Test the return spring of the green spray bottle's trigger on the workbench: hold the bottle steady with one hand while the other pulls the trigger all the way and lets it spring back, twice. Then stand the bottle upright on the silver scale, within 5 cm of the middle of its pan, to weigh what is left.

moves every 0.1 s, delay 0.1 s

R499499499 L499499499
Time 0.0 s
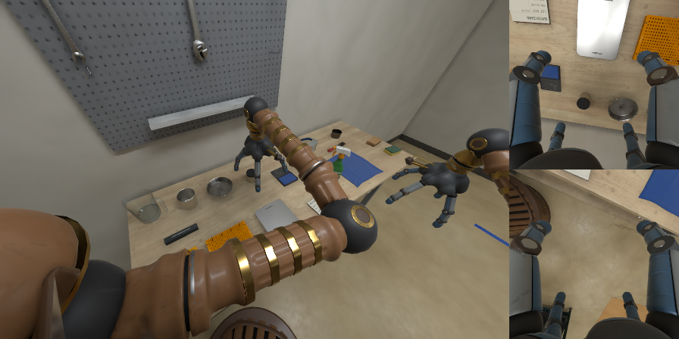C544 R657641350497600508599502513195t500390679i609500679m500609679r391500679e658610248 L504633386507600506488506401195t500610679i610500679m500390679r390500679e544585291

R499501499 L499502499
R498507499e500508502 L498508499e499509501
R498515499e500516502 L498515499e499517502
R499521499e499522502 L499522499e499522501
R499524500e498523502 L499525500e499523500
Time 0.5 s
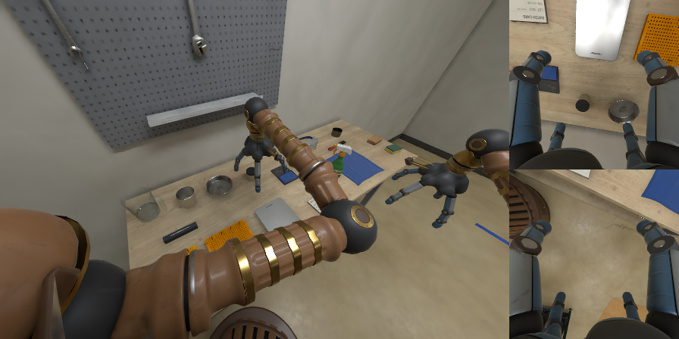C544 R658642350497600508599502513195t500390679i609500679m500609679r391500679e658609248 L504633386507600505488506401195t500610679i610500679m500390679r390500679e544585291

R498522499e499521502 L499522499e499522501
R498518499e500519502 L498518499e500520501
R499517499e500519502 L498518499e500520501
R499518499e500520502 L498519499e499521501
R499519499e499521502 L499520499e499522501
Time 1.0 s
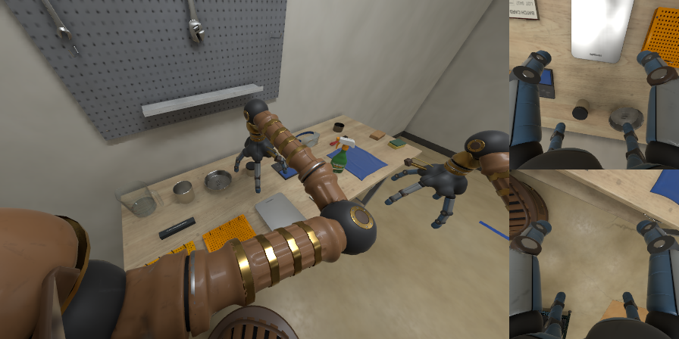C544 R658643350497600508599502513195t500390679i609500679m500609679r391500679e658610247 L504635386507600505488506401195t500610679i610500679m500390679r390500679e544585291

R498518499e499520502 L499519499e499520501
R498514499e500516503 L499515499e500517502
R499507499e501511503 L499507499e500511502
hold
L498499499
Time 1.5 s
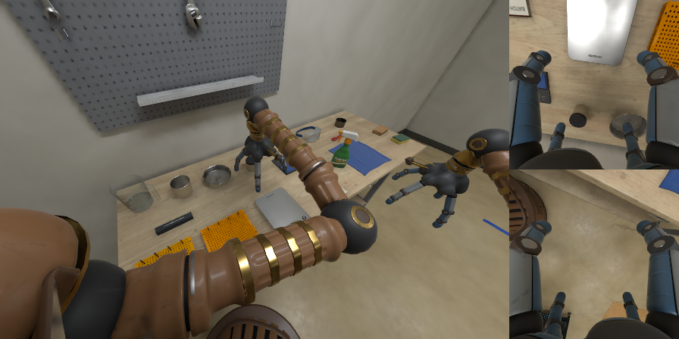C544 R658641350496600508599502513195t500390679i609500679m500609679r391500679e658610248 L504633386507600506488506401195t500610679i610500679m500390679r390500679e544585291

R498499499
hold
hold
R498499504502500502500t500506500i494500500m500494500r506500500e501497501
R496498511505501505500t500512500i489500500m500489500r511500500e503493500
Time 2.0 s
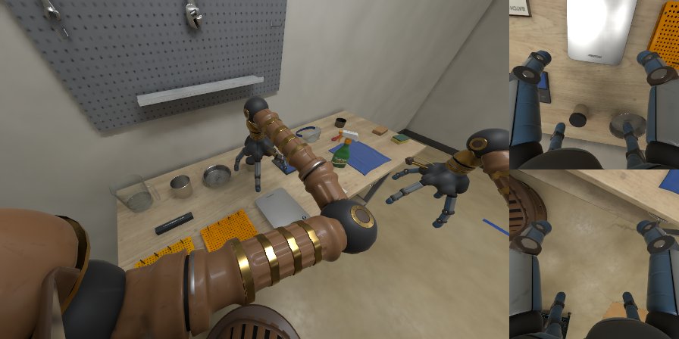C544 R657641350496600508599503513195t500391679i609500679m500609679r391500679e658611248 L504633386507600505488506401195t500610679i610500679m500390679r390500679e544586291

R495497519508501509500t500511500i489500500m500489500r511500500e505489499
R495496527511501512500t500509500i489500500m500489500r511500500e503492501
R494495532513501514500t500506500i489500500m500489500r511500500e497503506
R493496533513502515500t500505500i489500500m500489500r511500500e492514510
R492497533513502515500t500505500i489500500m500489500r511500500e490518512
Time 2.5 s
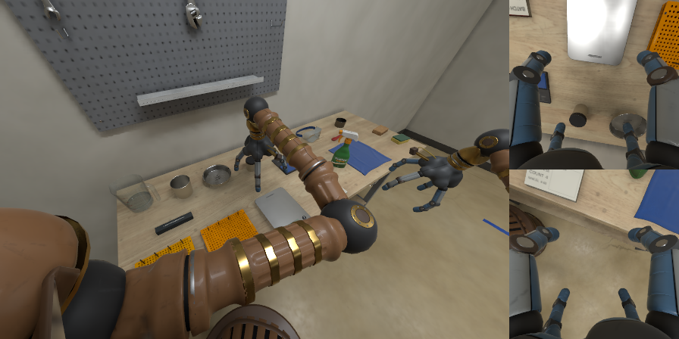C544 R655640365477594525597520513165t500406679i591500679m500591679r409500679e659607248 L504633386507600506488506401195t500610679i610500679m500390679r390500679e544586291

R492497533514501515500t500507500i489500500m500489500r511500500
R493496532514501515500t500508500i489500500m500489500r511500500e485523516
R492497532513502515500t500508500i489500500m500489500r511500500e483523519
R492498533513502515500t500508500i490500500m500490500r510500500e484518519
R492498533513501515500t500509500i496500500m500496500r504500500
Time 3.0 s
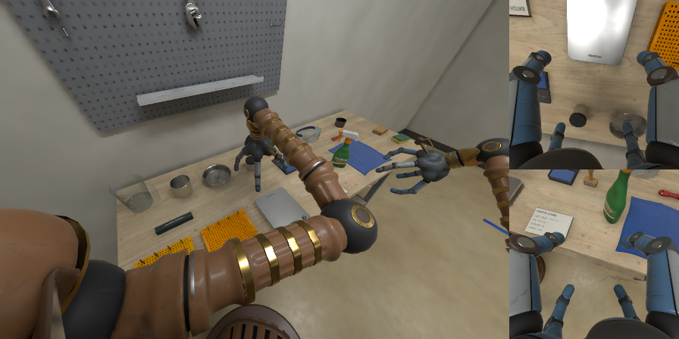C544 R650638384453575546588544518138t500417679i575500679m500575679r425500679e653617256 L504633386507600506488506401195t500610679i610500679m500390679r390500679e544586291

R492498533513501515500t500509500i496500500m500496500r504500500
R491498533513502515500t500509500
R491497533513502515500t500501499i492500499m500492499r508500499
R492497533512501515500t500510499i480500497m500480497r520500497
R492498529511501513500t500502500i498500500m500498500r502500500
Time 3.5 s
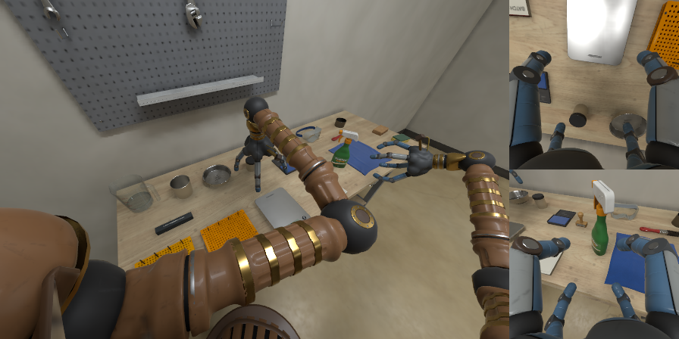C544 R646636403436547561573562529119t500428679i567500679m500567679r433500679e644624267 L504633386507600506488506401195t500610679i610500679m500390679r390500679e544586291

R493499523509501510500i506500501m500506501r494500501
R495499513506501507500i511500501
Rt500499500m500506500r494500500
hold
hold
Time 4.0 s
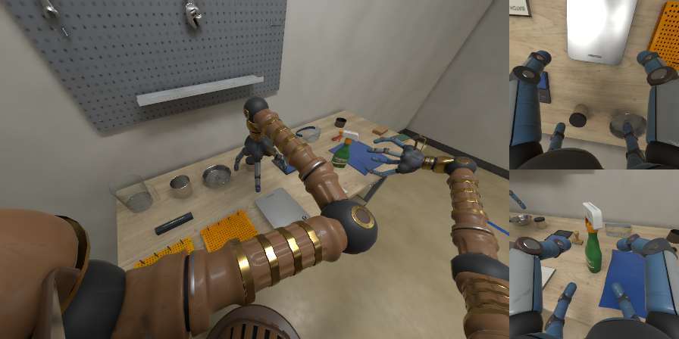C544 R644635411431531566564568536118t500431679i569500679m500569679r431500679e639625276 L504633386507600505488506401195t500610679i610500679m500390679r390500679e544586291

hold
hold
R498498500
R497497499
hold
hold
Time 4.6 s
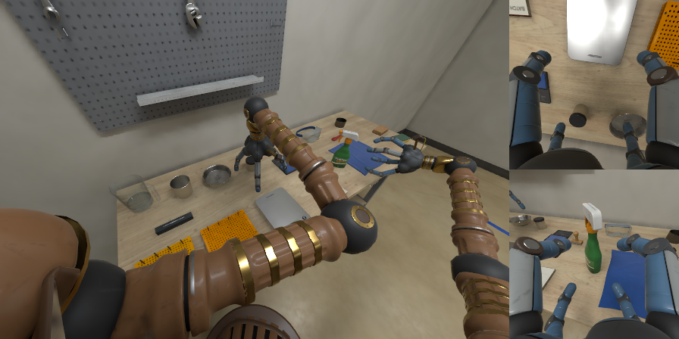C544 R644635412431531566564567536119t500431679i569500679m500569679r431500679e639625276 L504633386507600505488506401195t500610679i610500679m500390679r390500679e544586291

hold
R492503504500499500500
R484509511500498500500
R474517521500497500500e489492522
R467522527500497499500
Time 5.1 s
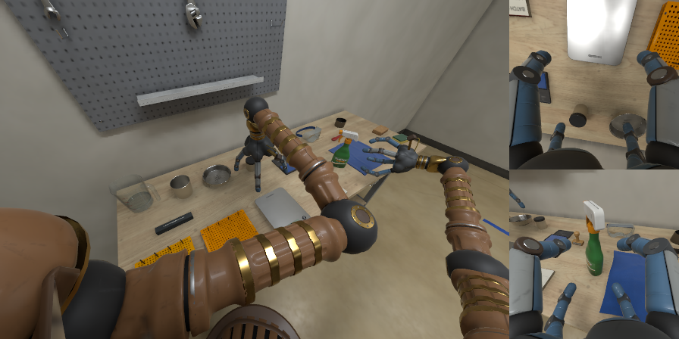C544 R640638415430530564563568537119t500431679i569500679m500569679r431500679e637625278 L504633386507600506488506401195t500610679i610500679m500390679r390500679e544586291

R464526529500497499500
R465526527
R471522522
R477518516
R484511510500500500500
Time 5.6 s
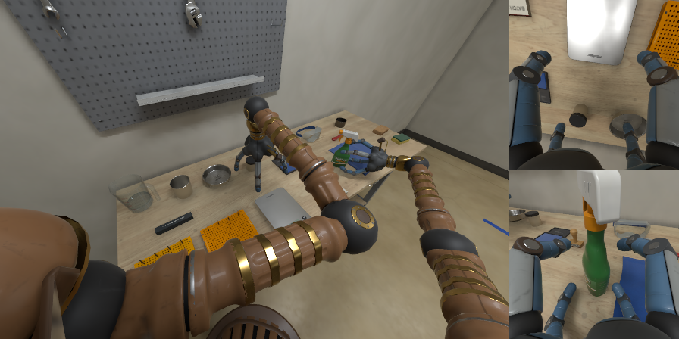C544 R623652430427531561562567540119t500431679i569500679m500569679r431500679e628622292 L504633386507600505488506401195t500610679i610500679m500390679r390500679e544585290

R490506506
R495502502
hold
R498498498
hold
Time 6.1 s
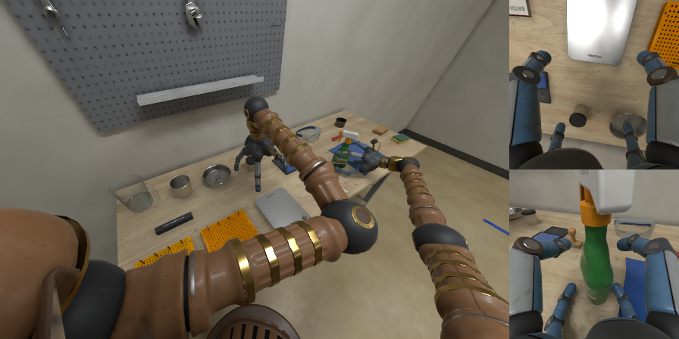C544 R620655432427530561562568540119t500431679i569500679m500569679r431500679e624622296 L504633386507600505488506401195t500610679i610500679m500390679r390500679e544585290

Rt500503500i497500500m500497500r503500500
Rt500509500i492500500m500492500r508500500
Rt500512500i488500500m500488500r512500500
Rt500512500i488500500m500488500r512500500
Rt500512500i488500500m500488500r512500500
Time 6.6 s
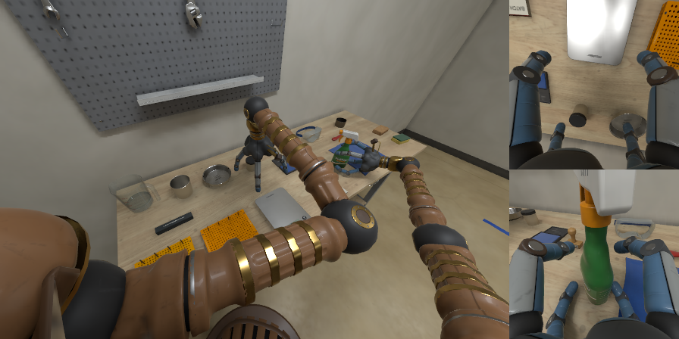C544 R620655433427531561562568540100t500440679i560500679m500561679r439500679e624622296 L504633386507600505488506401195t500610679i610500679m500390679r390500679e544585291

Rt500512500i488500500m500488500r512500500
Rt500513500i488500500m500501500r512500500
R498498498t500513500i488500500m500503500r512500500
Rt500500499i488500500r508500500
Rt500497499i488500500r498500500
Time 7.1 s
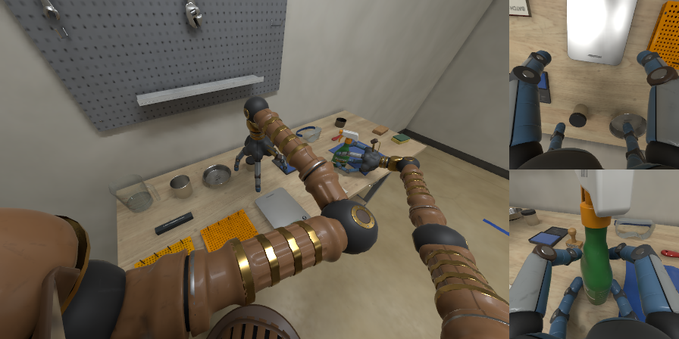C544 R620654433427530561562567540079t500457680i543500679m501556679r456500679e624622296 L504633386507600505488506401195t500610679i610500679m500390679r390500679e544585291

Rt500508497i493500497m499490498r507500497
Rt500520494i479500490m499475493r522501491
Rt500529489i468500482m500463486r536501483
Rt500528487i464498480m498464485r536502482
Rt500526488i465494482m494469487r532505484
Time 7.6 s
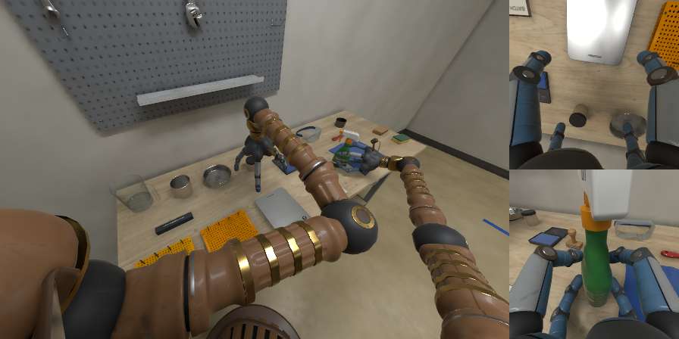C544 R620654433427530561562567540064t500462678i538505677m506546677r463495676e624622296 L504633386507600505488506401195t500610679i610500679m500390679r390500679e544586291

R499502498i466491483m490473489r528509486
Ri467489483r528510486
hold
Ri467488483m489473489r528511487
Ri467487483r528512487
Rt501525488i467486483m488473489 Li506500498r494500498
Ri467485483r528514486 Li516500493r484500493
Rt501525487i468484483m487473489 Li526500486r474500486
Rt501525487i469483484r528515486 Li528500483r472500483
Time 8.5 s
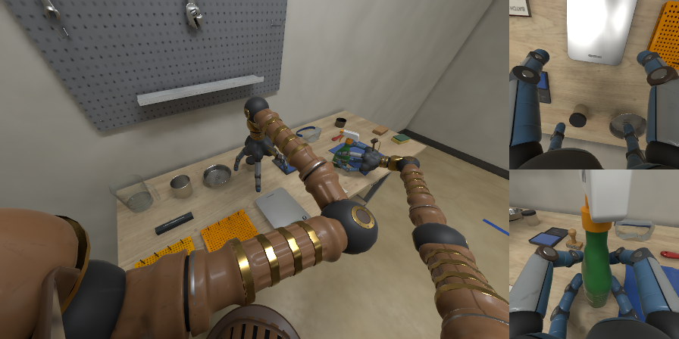C544 R620654433427530561562567540063t500462678i538505677m506544676r464494676e624621296 L504633386507600505488506401195t500610679i616500677m500390679r384500677e544586291

Li519500487r481500487
Rt501525487i469481484m486473489r528516486 Li512500491r488500491
hold
Rt501526487i469479484m485474489r527518486
R499501498 L499499500t500497500m500503500
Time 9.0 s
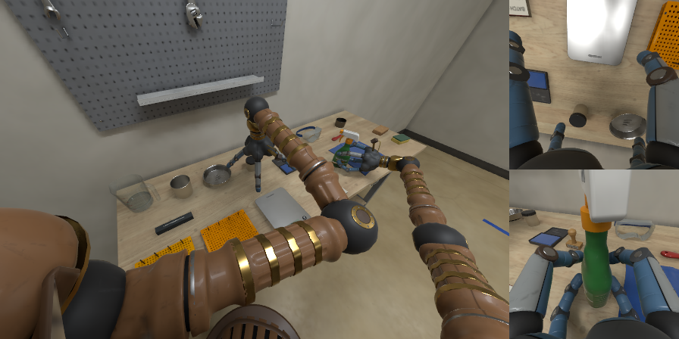C544 R620654433427530561562568540063t500462678i538504677m506544676r464494676e624621296 L504633386507600505488506401195t500610679i645500658m500390679r355500658e544586291

R499496498t501526487i469478484m484474489r528519486 L502495501502497498500t500492500m500509500e503487497
R499488498t501526487 L507491503505493496500t500488500m500512500e506474492
R499471498t501526486m484473488r528520485 L512484504507490494500t500490500m500511500e506478489
R497456497500501499500t501526487m484472488 L514480505509488493500t500492500m500511500e505485488
R488454494500503499500t502526487r529520485e511504486 L514480505509488493500t500494500m500511500
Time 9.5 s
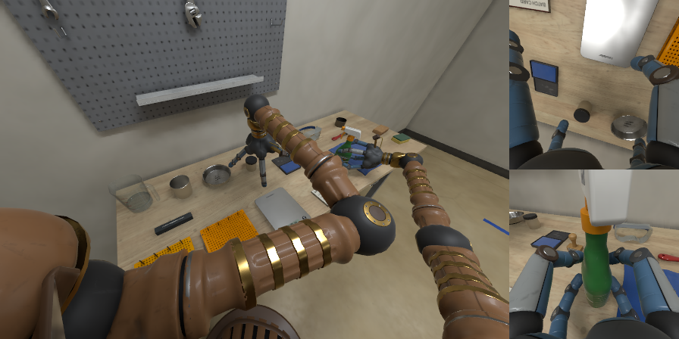C544 R620647432427531561562568539063t500462678i537505677m505545677r464495677e625622294 L508628388513598514500514401173t500597679i646500658m500404679r354500658e546578287

R478462492500504500500t502526486m483472487r529521484e508512481 L513483504508488493500t500495500m500511500
R470471491501505500500t502525486e503519480 L513483506508489492500t500494500m500511500
R459484488501506500500t502525487m482472487r529522484e497528478 L514483507508489490500t500493500m500511500
R449493485501506501500t502525487e492532477 L516481507509488489500t500492500m500511500
R445497484501506501500t502525487r529523484 L516480507509487489500t500492500m500512500e504504484
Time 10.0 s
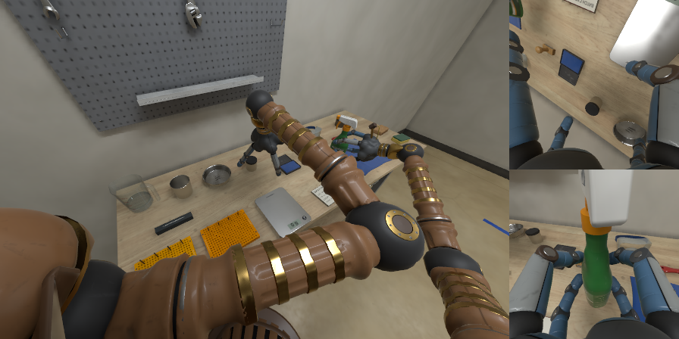C544 R604632429434532568567567533063t500463677i537505677m505545677r464495677e629631282 L517618392523592532526526407147t500587679i646500658m500421679r354500658e548572279

R445498483501506500500t502525487m481471487 L517480506508487489500t500492500m500512500e503508486
R445499483501506500500t502525487i470477484 L516480507508488488500t500492500m500512500
R445500484500505501500t502525487m480471487 L517480507508489487500t500492500m500512500
R443499484500505501500t502525487 L517480507508489486500t500492500m500510500
R443499484501506500500t502525486r529523483e478522491 L517480507508489486500t500491500m500505500
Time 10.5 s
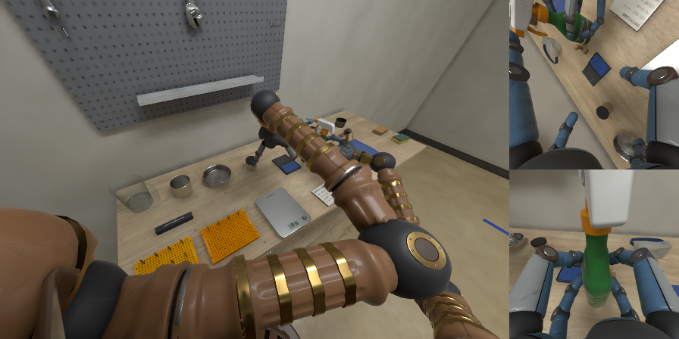C544 R575633421443532576570567524063t500463677i537505677m505546677r463496677e622648271 L528607397532580551553530421116t500574679i646500658m500438679r354500658e550571271

R444500484501506500500t502525486m480471486e476521493 L516480507508489485500t500489500m500504500
R449499485501505500500t502525486e475519496 L515482506507491486500t500488500
R460499488500504500500t502525487m479471486e479515498 L511485505505493489500t500498499m500505499
R475499492500503500500t502525487r530523483e486509499 L507490503504495493500t500492498i497500502m500515497r503500503
R488499496t502525487m479470486e494503500 L503495501t500496500i500500499m500499500r500500499
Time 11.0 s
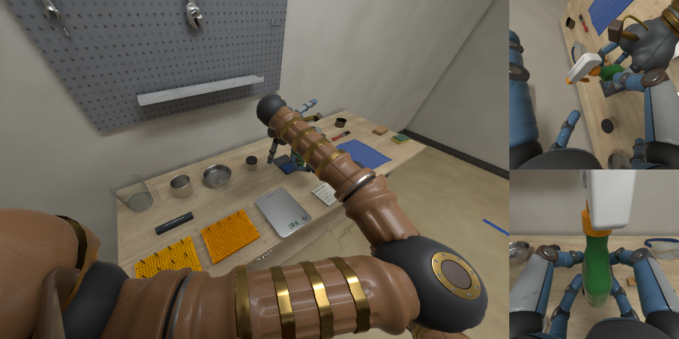C544 R550633415451531581572567517063t500463677i537506677m504546677r463496677e609659268 L537597402540565565572522434097t500561679i646500658m500445679r354500658e552568263

Rt502525487 L500499499501500499500t500492499i498500502m500506499r501500501
Rt502525487 Lt500500501i502500498m500492501r498500498
Rt502525487
Rt502525487 Lm500494501
Rt502525486m478470485 Li505500496r498500498
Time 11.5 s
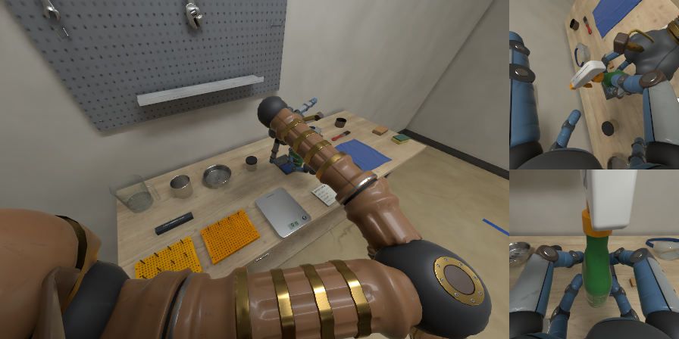C544 R549633414451531582572567517063t500464677i537506677m504546677r463496677e607660268 L537597402540563567573522435092t500557679i642500661m500445678r356500659e552569261

Rt502525486 L497498498i505500496
Rt502525487 Lr496500496
Rt502525487
Rt502525487r531523482 L498499498
Rt502525487
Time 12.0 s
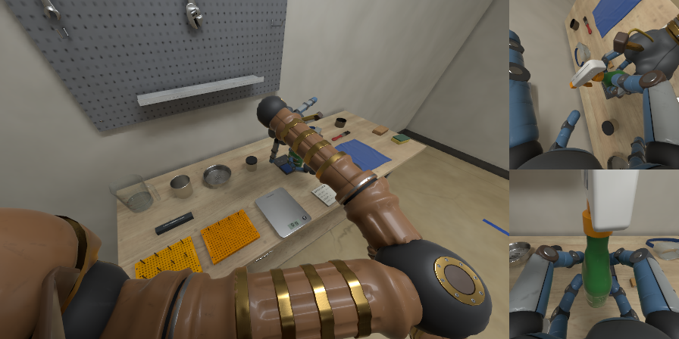C544 R549633414451531582572567517063t500464677i536506676m503546677r463495677e607660268 L537597402540563567573522435094t500557679i646500658m500443679r357500660e552569261

Rt502525487m478470485 Lr496500496
Rt502525487 L501501501500502500500
Rt502525487 L504506505501505501500
Rt502525487 L507513510502508502500
Rt502524487 L512519517503512503500e497513524
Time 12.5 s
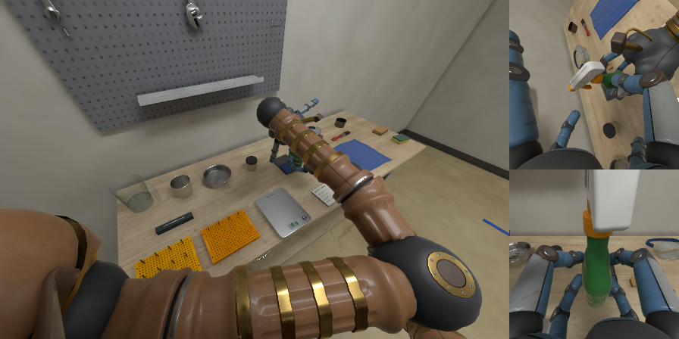C544 R549633414451531582572567517063t500464677i536506676m503546677r463495677e607660268 L539599404542563565569523432094t500557679i646500658m500443679r357500660e551570263

Rt502524487 L515522520503511502500
Rt502525487 L515521520
Rt502525487 L512516515501502500500
Rt502524487 L508510509
Rt502524487 L503505504
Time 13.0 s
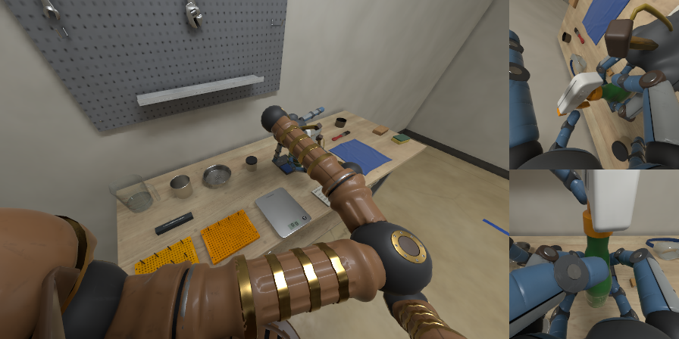C544 R549634414451531582572567517063t500464677i536506676m503546677r463495677e607660267 L547610413548563561560528425094t500557679i646500658m500443679r357500660e550577272

Rt502524487
Rt502525487 L498499500
Rt502525487
Rt502524487
Rt502524487
Rt502524487
Rt502525487 L499498499
Rt502525487
Rt502524487
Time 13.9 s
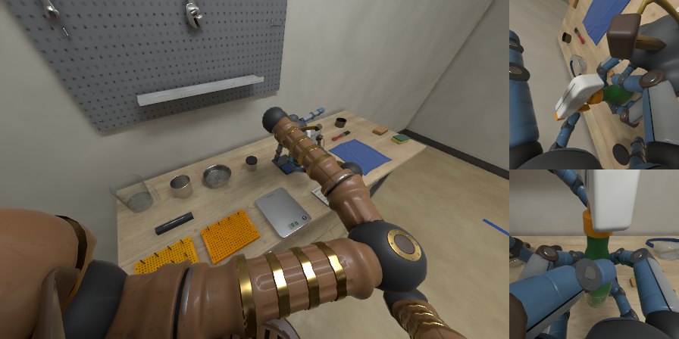C544 R549633414451531582572567517063t500464677i536506676m503546677r463495677e607660268 L548611414548562561560528425094t500557679i646500658m500443679r357500660e550578274

Rt502524487
Rt502524487
Rt502525487 Lt500497500m500503500r497500497
Rt502525487 Lt500491500m500508500
Rt502524487 Lt500488500m500512500
Rt502524487 Lt500488500m500512500r497500497
Rt502524487m479469484 Lt500488500m500512500
Rt502525487 Lt500488500m500512500
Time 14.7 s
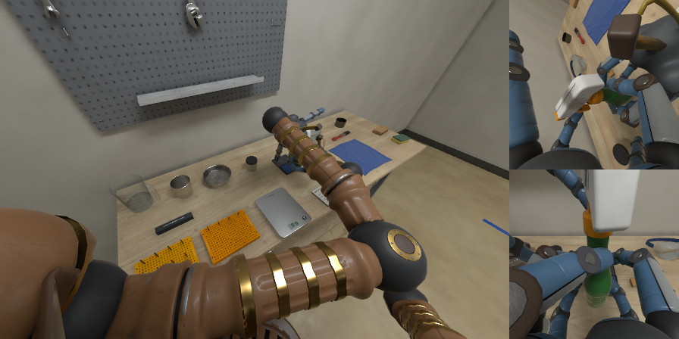C544 R549633414451531582572567517063t500464677i536506676m503546677r463495677e607660268 L548611414548562561560528425069t500543679i646500658m500455679r358500661e550578274

Rt502524487 Lt500488500m500499500
Rt502524487 Lt500491500m500502499
Rt502524487 Lt500491495i498500502m500517493r498500498
Rt502524487 Lt500484490i495500505m500535484r501500501
Rt502524487 Lt500477486i492500507m500544477r505500504
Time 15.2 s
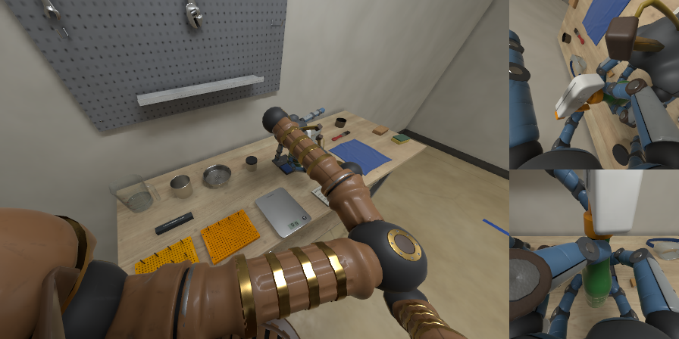C544 R549633414451531581572567517063t500464677i536506676m502547677r462495677e607660268 L548611414549562561560527425056t500534679i645500658m500458679r359500662e550578274

Rt502524487 Lt500477487i492500507m501536481r507500505
Rt502524487 Lt500477487i492500506m501529484r508500506
Rt502524487 Lt500477488i492500506m502528485r508500505
Rt502524487 L498497499501499500500i493500505m503528485r508500505
Rt502524487 Li493500505
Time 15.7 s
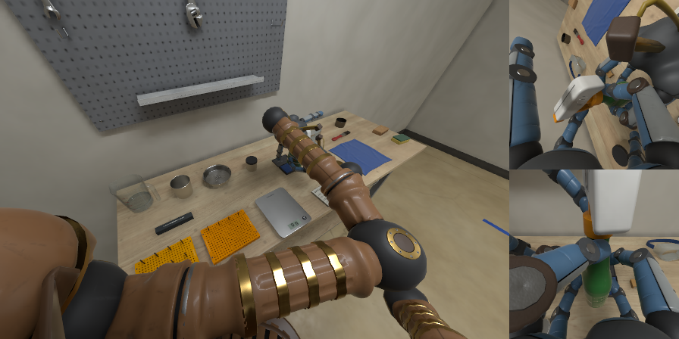C544 R548633414451531581572567518063t500464677i536506677m502547677r462495677e607660268 L548611414549563561560527424043t500531677i633500668m498468676r370500670e550578274

Rt502524487 L497497499t500483492i497500502m503522489r504500502
Rt502524487 Lt500494498i501500499m501508497r499500499
Rt502524487 Lt500501500i504500497m500499500r496500498
Rt502524487 Lt500501500
Rt502524487 Lt500500498m500502498r498500499
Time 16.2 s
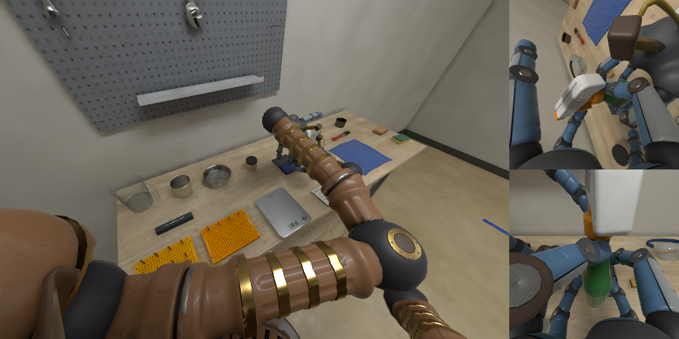C544 R549633414451531582572567518063t500464677i536506676m502547677r462496677e607660268 L548611414549562561560527425055t500536679i631500669m498462679r371500670e550578274

Rt502523488m480468484 Lt500498498m500504497
Rt502523488 Lt500502499i503500498m501501498r498500498
Rt502523488 Lt500511500i508500494m501492499r491500493
Rt502523488 Lt500515500i510500492m502488500r488500491
Rt502523488r532523481 Li509500492m502487500r488500491
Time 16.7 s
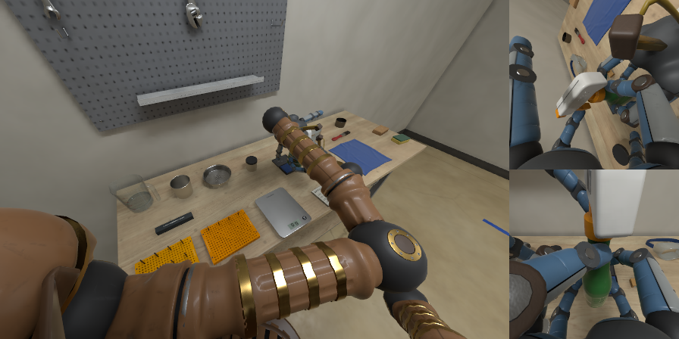C544 R549633414451531582572567518062t500465677i536506677m501547677r462495677e607660267 L548610414548562561560527425067t500544678i637500665m499457678r365500667e550578274

Rt502523488 Lt500504501i506500495m501494501r492500494
Rt502523488 Li504500496m500499501r495500496
Rt502523488
Rt502523488
Rt502523488 Li505500496m500501500
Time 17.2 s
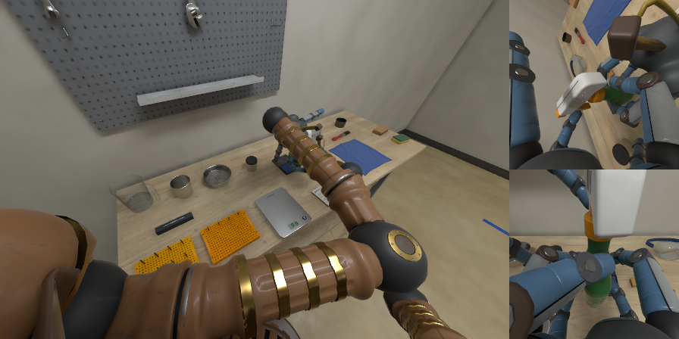C544 R549633414451531582572567517062t500465676i536506677m501547677r462496677e607660268 L548610414548562561560527425083t500551679i642500661m500449679r354500658e550578273

Rt502523488 Li505500496
Rt502523488
Rt502523488
Rt502523488
Rt502523488 Lt500497500m500503500
Rt502523488 Lt500491500m500508500
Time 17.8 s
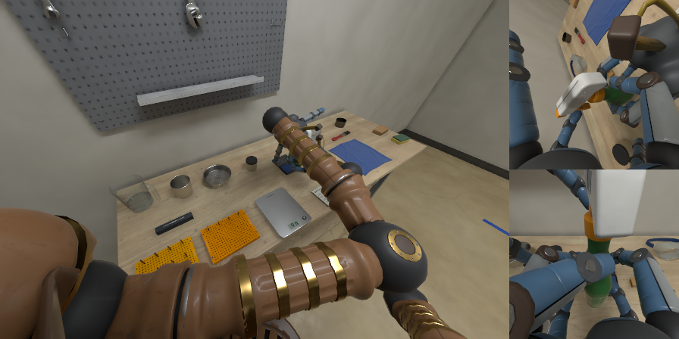C544 R549633414451531582572567517062t500465676i536506677m501547677r462496677e607660268 L548611414548562561560527425082t500551679i646500658m500449679r354500658e550578273

Rt502523488 Lt500488500m500512500
Rt502523488 Lt500488500m500512500
Rt502523488 Lt500488500m500512500
Rt502523488 Lt500488500m500499500
Rt503523488 Lt500491496i498500501m500514494r501500501
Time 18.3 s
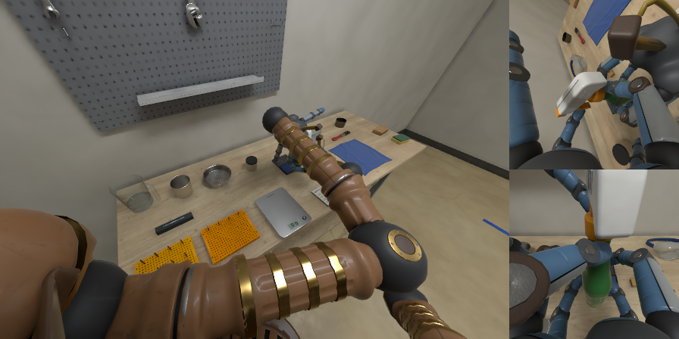C544 R549634414451531582572567517062t500465676i536506677m501547677r462495677e607660268 L548610414548562561560527425058t500537680i646500658m500460680r354500658e550578273

Rt503523488 Lt500483490i495500504m500530485r505500504
Rt503523488 Lt500477485i492500506m501543476r509500507
Rt503523488 Li492500506m501536480r508500507
Rt503523488 Lt500477488i492500506m502529484r508500506
Rt503523488m481467483 Li492500506r508500506
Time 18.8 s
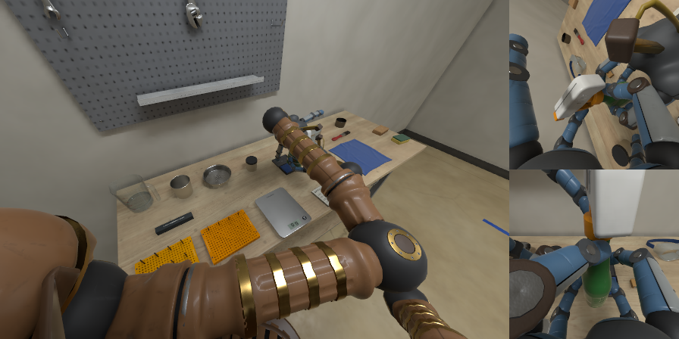C544 R548633414451531581572567518063t500465677i536505677m501547677r462496677e607660268 L548611414549563561560527424043t500532677i637500664m499469676r363500665e550578274

Rt503523488 Li492500505r508500506
Rt503523488 Lt500483492i495500503m502522489r505500503
Rt503523488 Lt500494498i502500499m501508497r499500499
Rt503523488 Lt500501500i506500496m500499500r495500496
Rt503523488 Lt500501500r489500492
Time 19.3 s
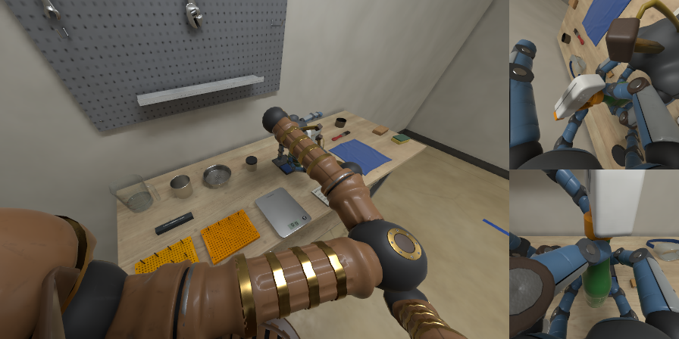C544 R549633414451531581572567518062t500465677i536505677m501547677r462495677e607660268 L548611414549563561560527424048t500534678i632500668m498467677r373500673e550578274

Rt503523488 Lt500499498m500502498
Rt503523488m482467484 Lt500498498m500504497r495500496
Rt503523488 Lt500502499i502500499m500500498r495500496
Rt503523488 Lt500511500i506500496m501492499r491500493
Rt503523488 Lt500519500i508500494m501484500
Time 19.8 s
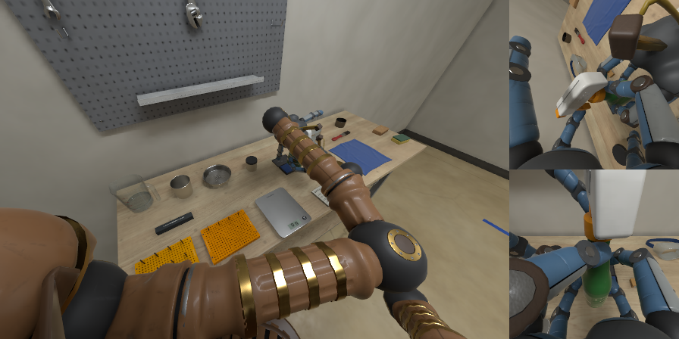C544 R549633414451531582572567518062t500465676i536505677m501547677r462496677e607660267 L548611414548562561560527425060t500539678i636500665m499460678r368500669e550578274

Rt503523488 Lt500515501i507500494m502483501r492500494
Rt503523488 Lt500507500i505500496m501490501r495500496
Rt503523488 Lt500500501i503500497m500497501r495500495
Rt503523488 Lm500501501r495500496
Rt503523488 L496496495i501500499r496500496
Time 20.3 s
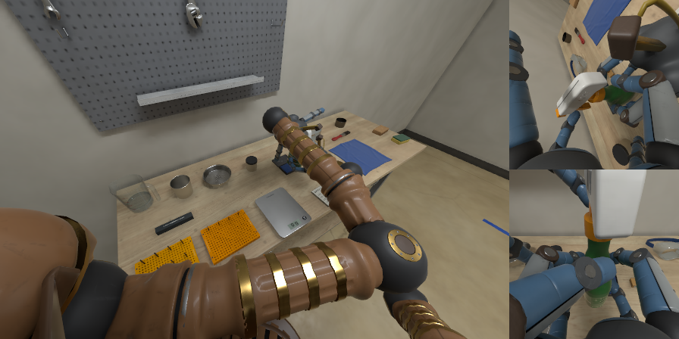C544 R549633414451531582572567517062t500465676i536505677m501547677r462496677e607660268 L548610414548562561560527425091t500555679i645500659m500444679r358500661e550578273

Rt503523488 L492490490
Rt503523488 L485481482r495500496e502489493
R498497497t503523488 L478474475e502483492
R496498492500499500500t503523488 L471468474e502480495
R493500484500496500500t503523488 L465467479r499500499e500480503
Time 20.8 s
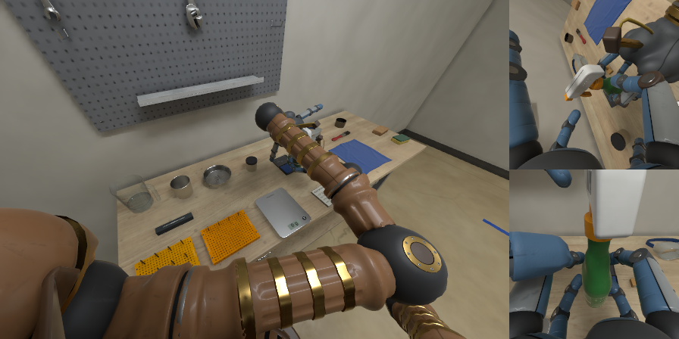C544 R548634413451531581572567518062t500465676i536505677m501547677r462496677e607660267 L540602406548562562560528425090t500555679i646500657m500445679r354500658e551574269

R487500471500493499500t503523488 L458472494e496481522
R482500460500490499500t503523488m483467483e499508479 L453477510e491480540
R479502453499488500500t503523488e498512477 L451482521e487482550
R479503451499487500500t503523488e497512477 L454485524e484485551
R478502450499486500500t503523488e494511477 L464488519e486489540
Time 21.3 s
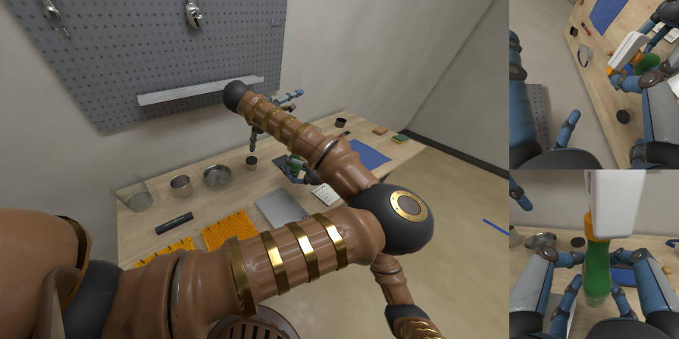C544 R540635394439531573568567529062t500465676i536505677m501547677r462496677e605665258 L517589409548562562560528425090t500555679i646500657m500445679r354500657e548563282

R478502449499486500500t503523488e492510477 L476491512e490493526
R478502448500486500500t503523488i470477484e490510478 L488495504
R478503449500486500500t503522488e487511479 L496497500
R480509456499487500500t503522488i471477484e484511481 L499499499
R484515465499489500500t503522488e481510482
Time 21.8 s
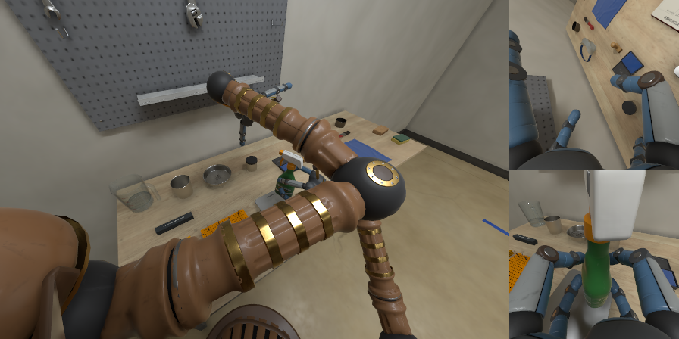C544 R528637367423531557560567545062t500465676i536505677m501547677r462496677e597673243 L509586414549562561560527425090t500555679i646500657m500445679r354500657e544559294

R490520478499492500500t503522488
R495522490t503522488
R497519497t503522488
R498514498t503522488
R499509498t503522488
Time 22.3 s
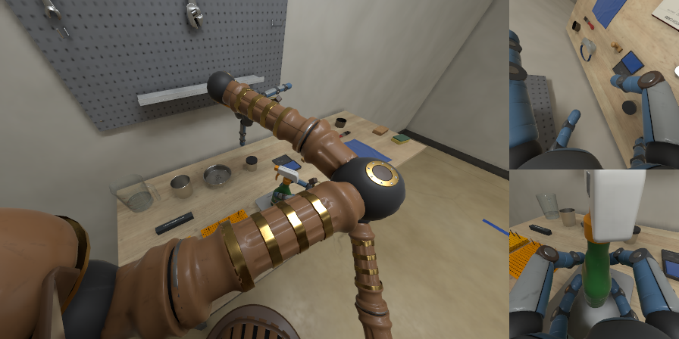C544 R525647359419530550555567549062t500465676i536505677m501547677r462496677e583679235 L509586414548562561560527425090t500555679i646500657m500445679r354500657e544559294

R499505498t503522489i472478485
R499505499t502523488m482468484
Rt502523488
Rt503524488
Rt503524488
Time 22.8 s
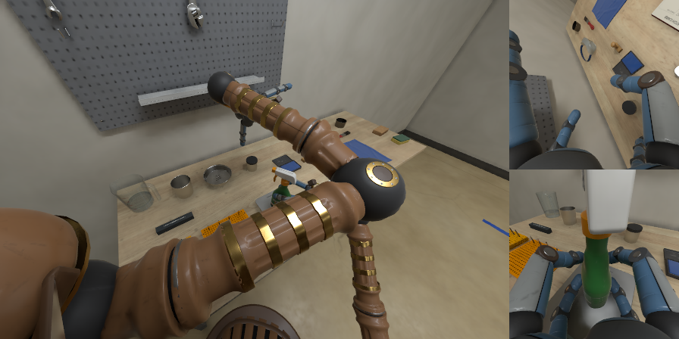C544 R525648359419531549555567549062t500464677i537503677m503546676r463496677e581679234 L510586414548562561560527425090t500555679i646500657m500445679r354500657e544559294

Rt503524488
Rt503524487m480469485
Rt501513494i484490493m491483494r519507492
Rt500501500i499500500m500499500r501500500
R500503500t500499500i501500500m500501500r499500500
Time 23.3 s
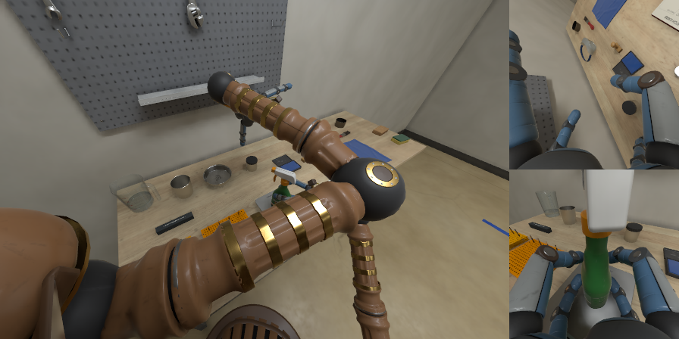C544 R525649359419531549556567549063t500463677i538503677m504545676r463495677e582679235 L510586414548562561560527425090t500555679i646500657m500445679r354500657e544559295

Rt500499500i501500500m499502500r498502500
Rt500499499i501500499m498503500r497503500
R499501499t500499499i501500499m498503500r497503500
Rt500489500i511499500m497511502r488504501
Rt500481500i520498500m496521502r480505501
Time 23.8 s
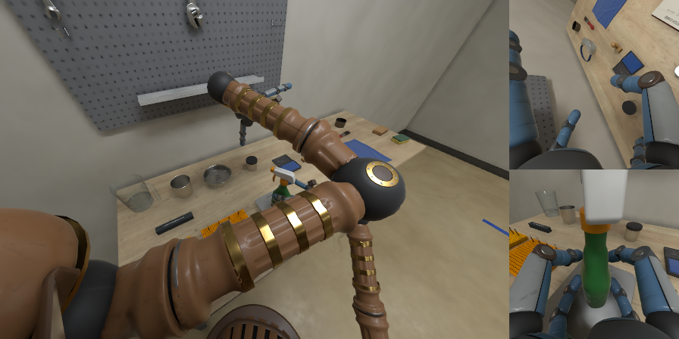C544 R525649359419531549555567549071t500459678i541503677m503549676r459495677e581679234 L509586414548562561560527425090t500555679i646500657m500445679r354500657e544559294

Rt500478501i523498501m497523502r476504501
Rt500483501i519498501m499519501r481502501
Rm500509501r490501501
Ri505499500m500502500
Rm500498500
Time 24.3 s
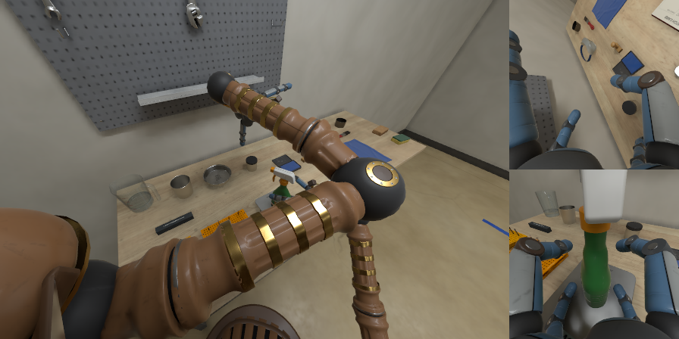C544 R525649359419531549555567549122t500433679i567500679m500575679r433500679e581679234 L509586414548562562560527425090t500555679i646500657m500445679r354500657e544559294

Rm500496500
R501498497m500495500
R506497495m500495500
R514493490e507499496
R524487484e511498494
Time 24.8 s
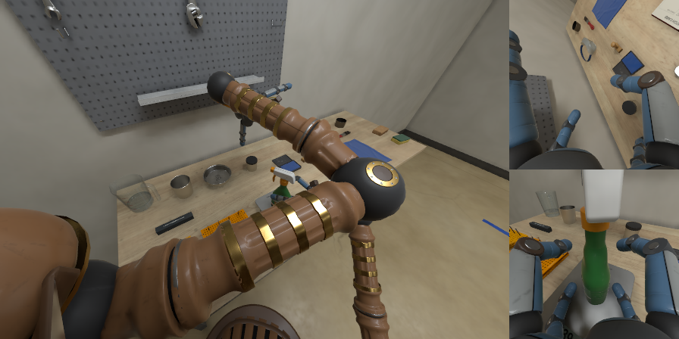C544 R527649358419531549555567549117t500433679i568500679m500569679r432500679e580679234 L509586414548562561560527425090t500555679i646500657m500445679r354500657e544559294

R531479480e519496494
R532471479e531492497
R530464480e543487500
R527458482e549483503
R521462486e542483505
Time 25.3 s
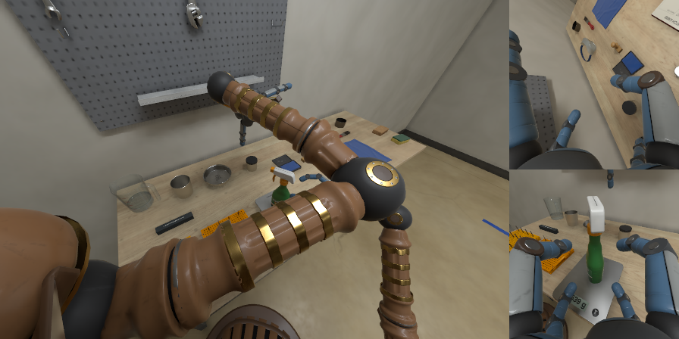C544 R544634348419531550556567548116t500433679i568500679m500568679r432500679e592677231 L509586414548562561560527425090t500555679i646500657m500445679r354500657e544559294

R513473491e528488504
R506485495e515493503
R500493498
R498498499
hold
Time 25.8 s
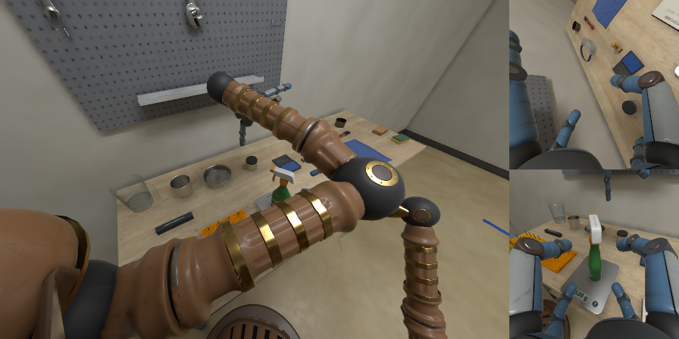C544 R549624345419531549556567549116t500433679i568500679m500568679r432500679e605671232 L509586414548562561560527425090t500555679i646500657m500445679r354500657e543559295

hold
hold
hold
R499500499
hold
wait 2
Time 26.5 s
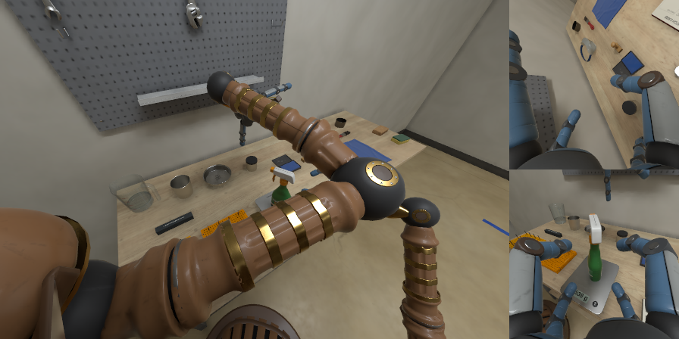C544 R549624345419531549555567549116t500433679i568500679m500568679r432500679e604671232 L509586414548562561560527425090t500555679i646500657m500445679r354500657e544559295

hold
hold
hold
hold
hold
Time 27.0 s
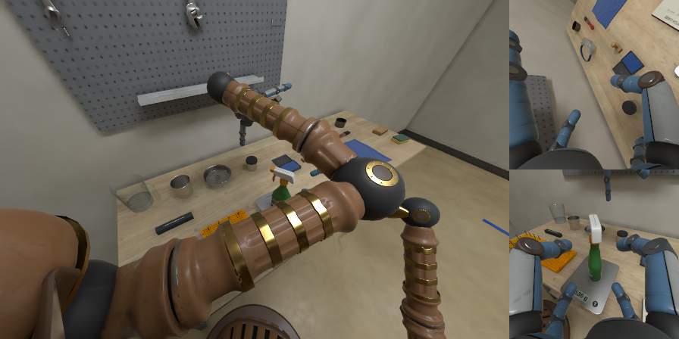C544 R549624344419531549555567549116t500433679i568500679m500568679r432500679e604671232 L509586414548562561560527425090t500555679i646500657m500445679r354500657e544559295

hold
hold
hold
hold
hold
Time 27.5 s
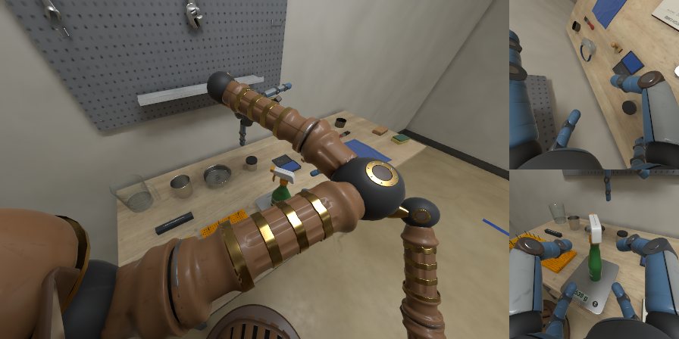C544 R549624344419531549555567549116t500433679i568500679m500568679r432500679e604671232 L509586414548562561560527425090t500555679i646500657m500445679r354500657e544559295

done
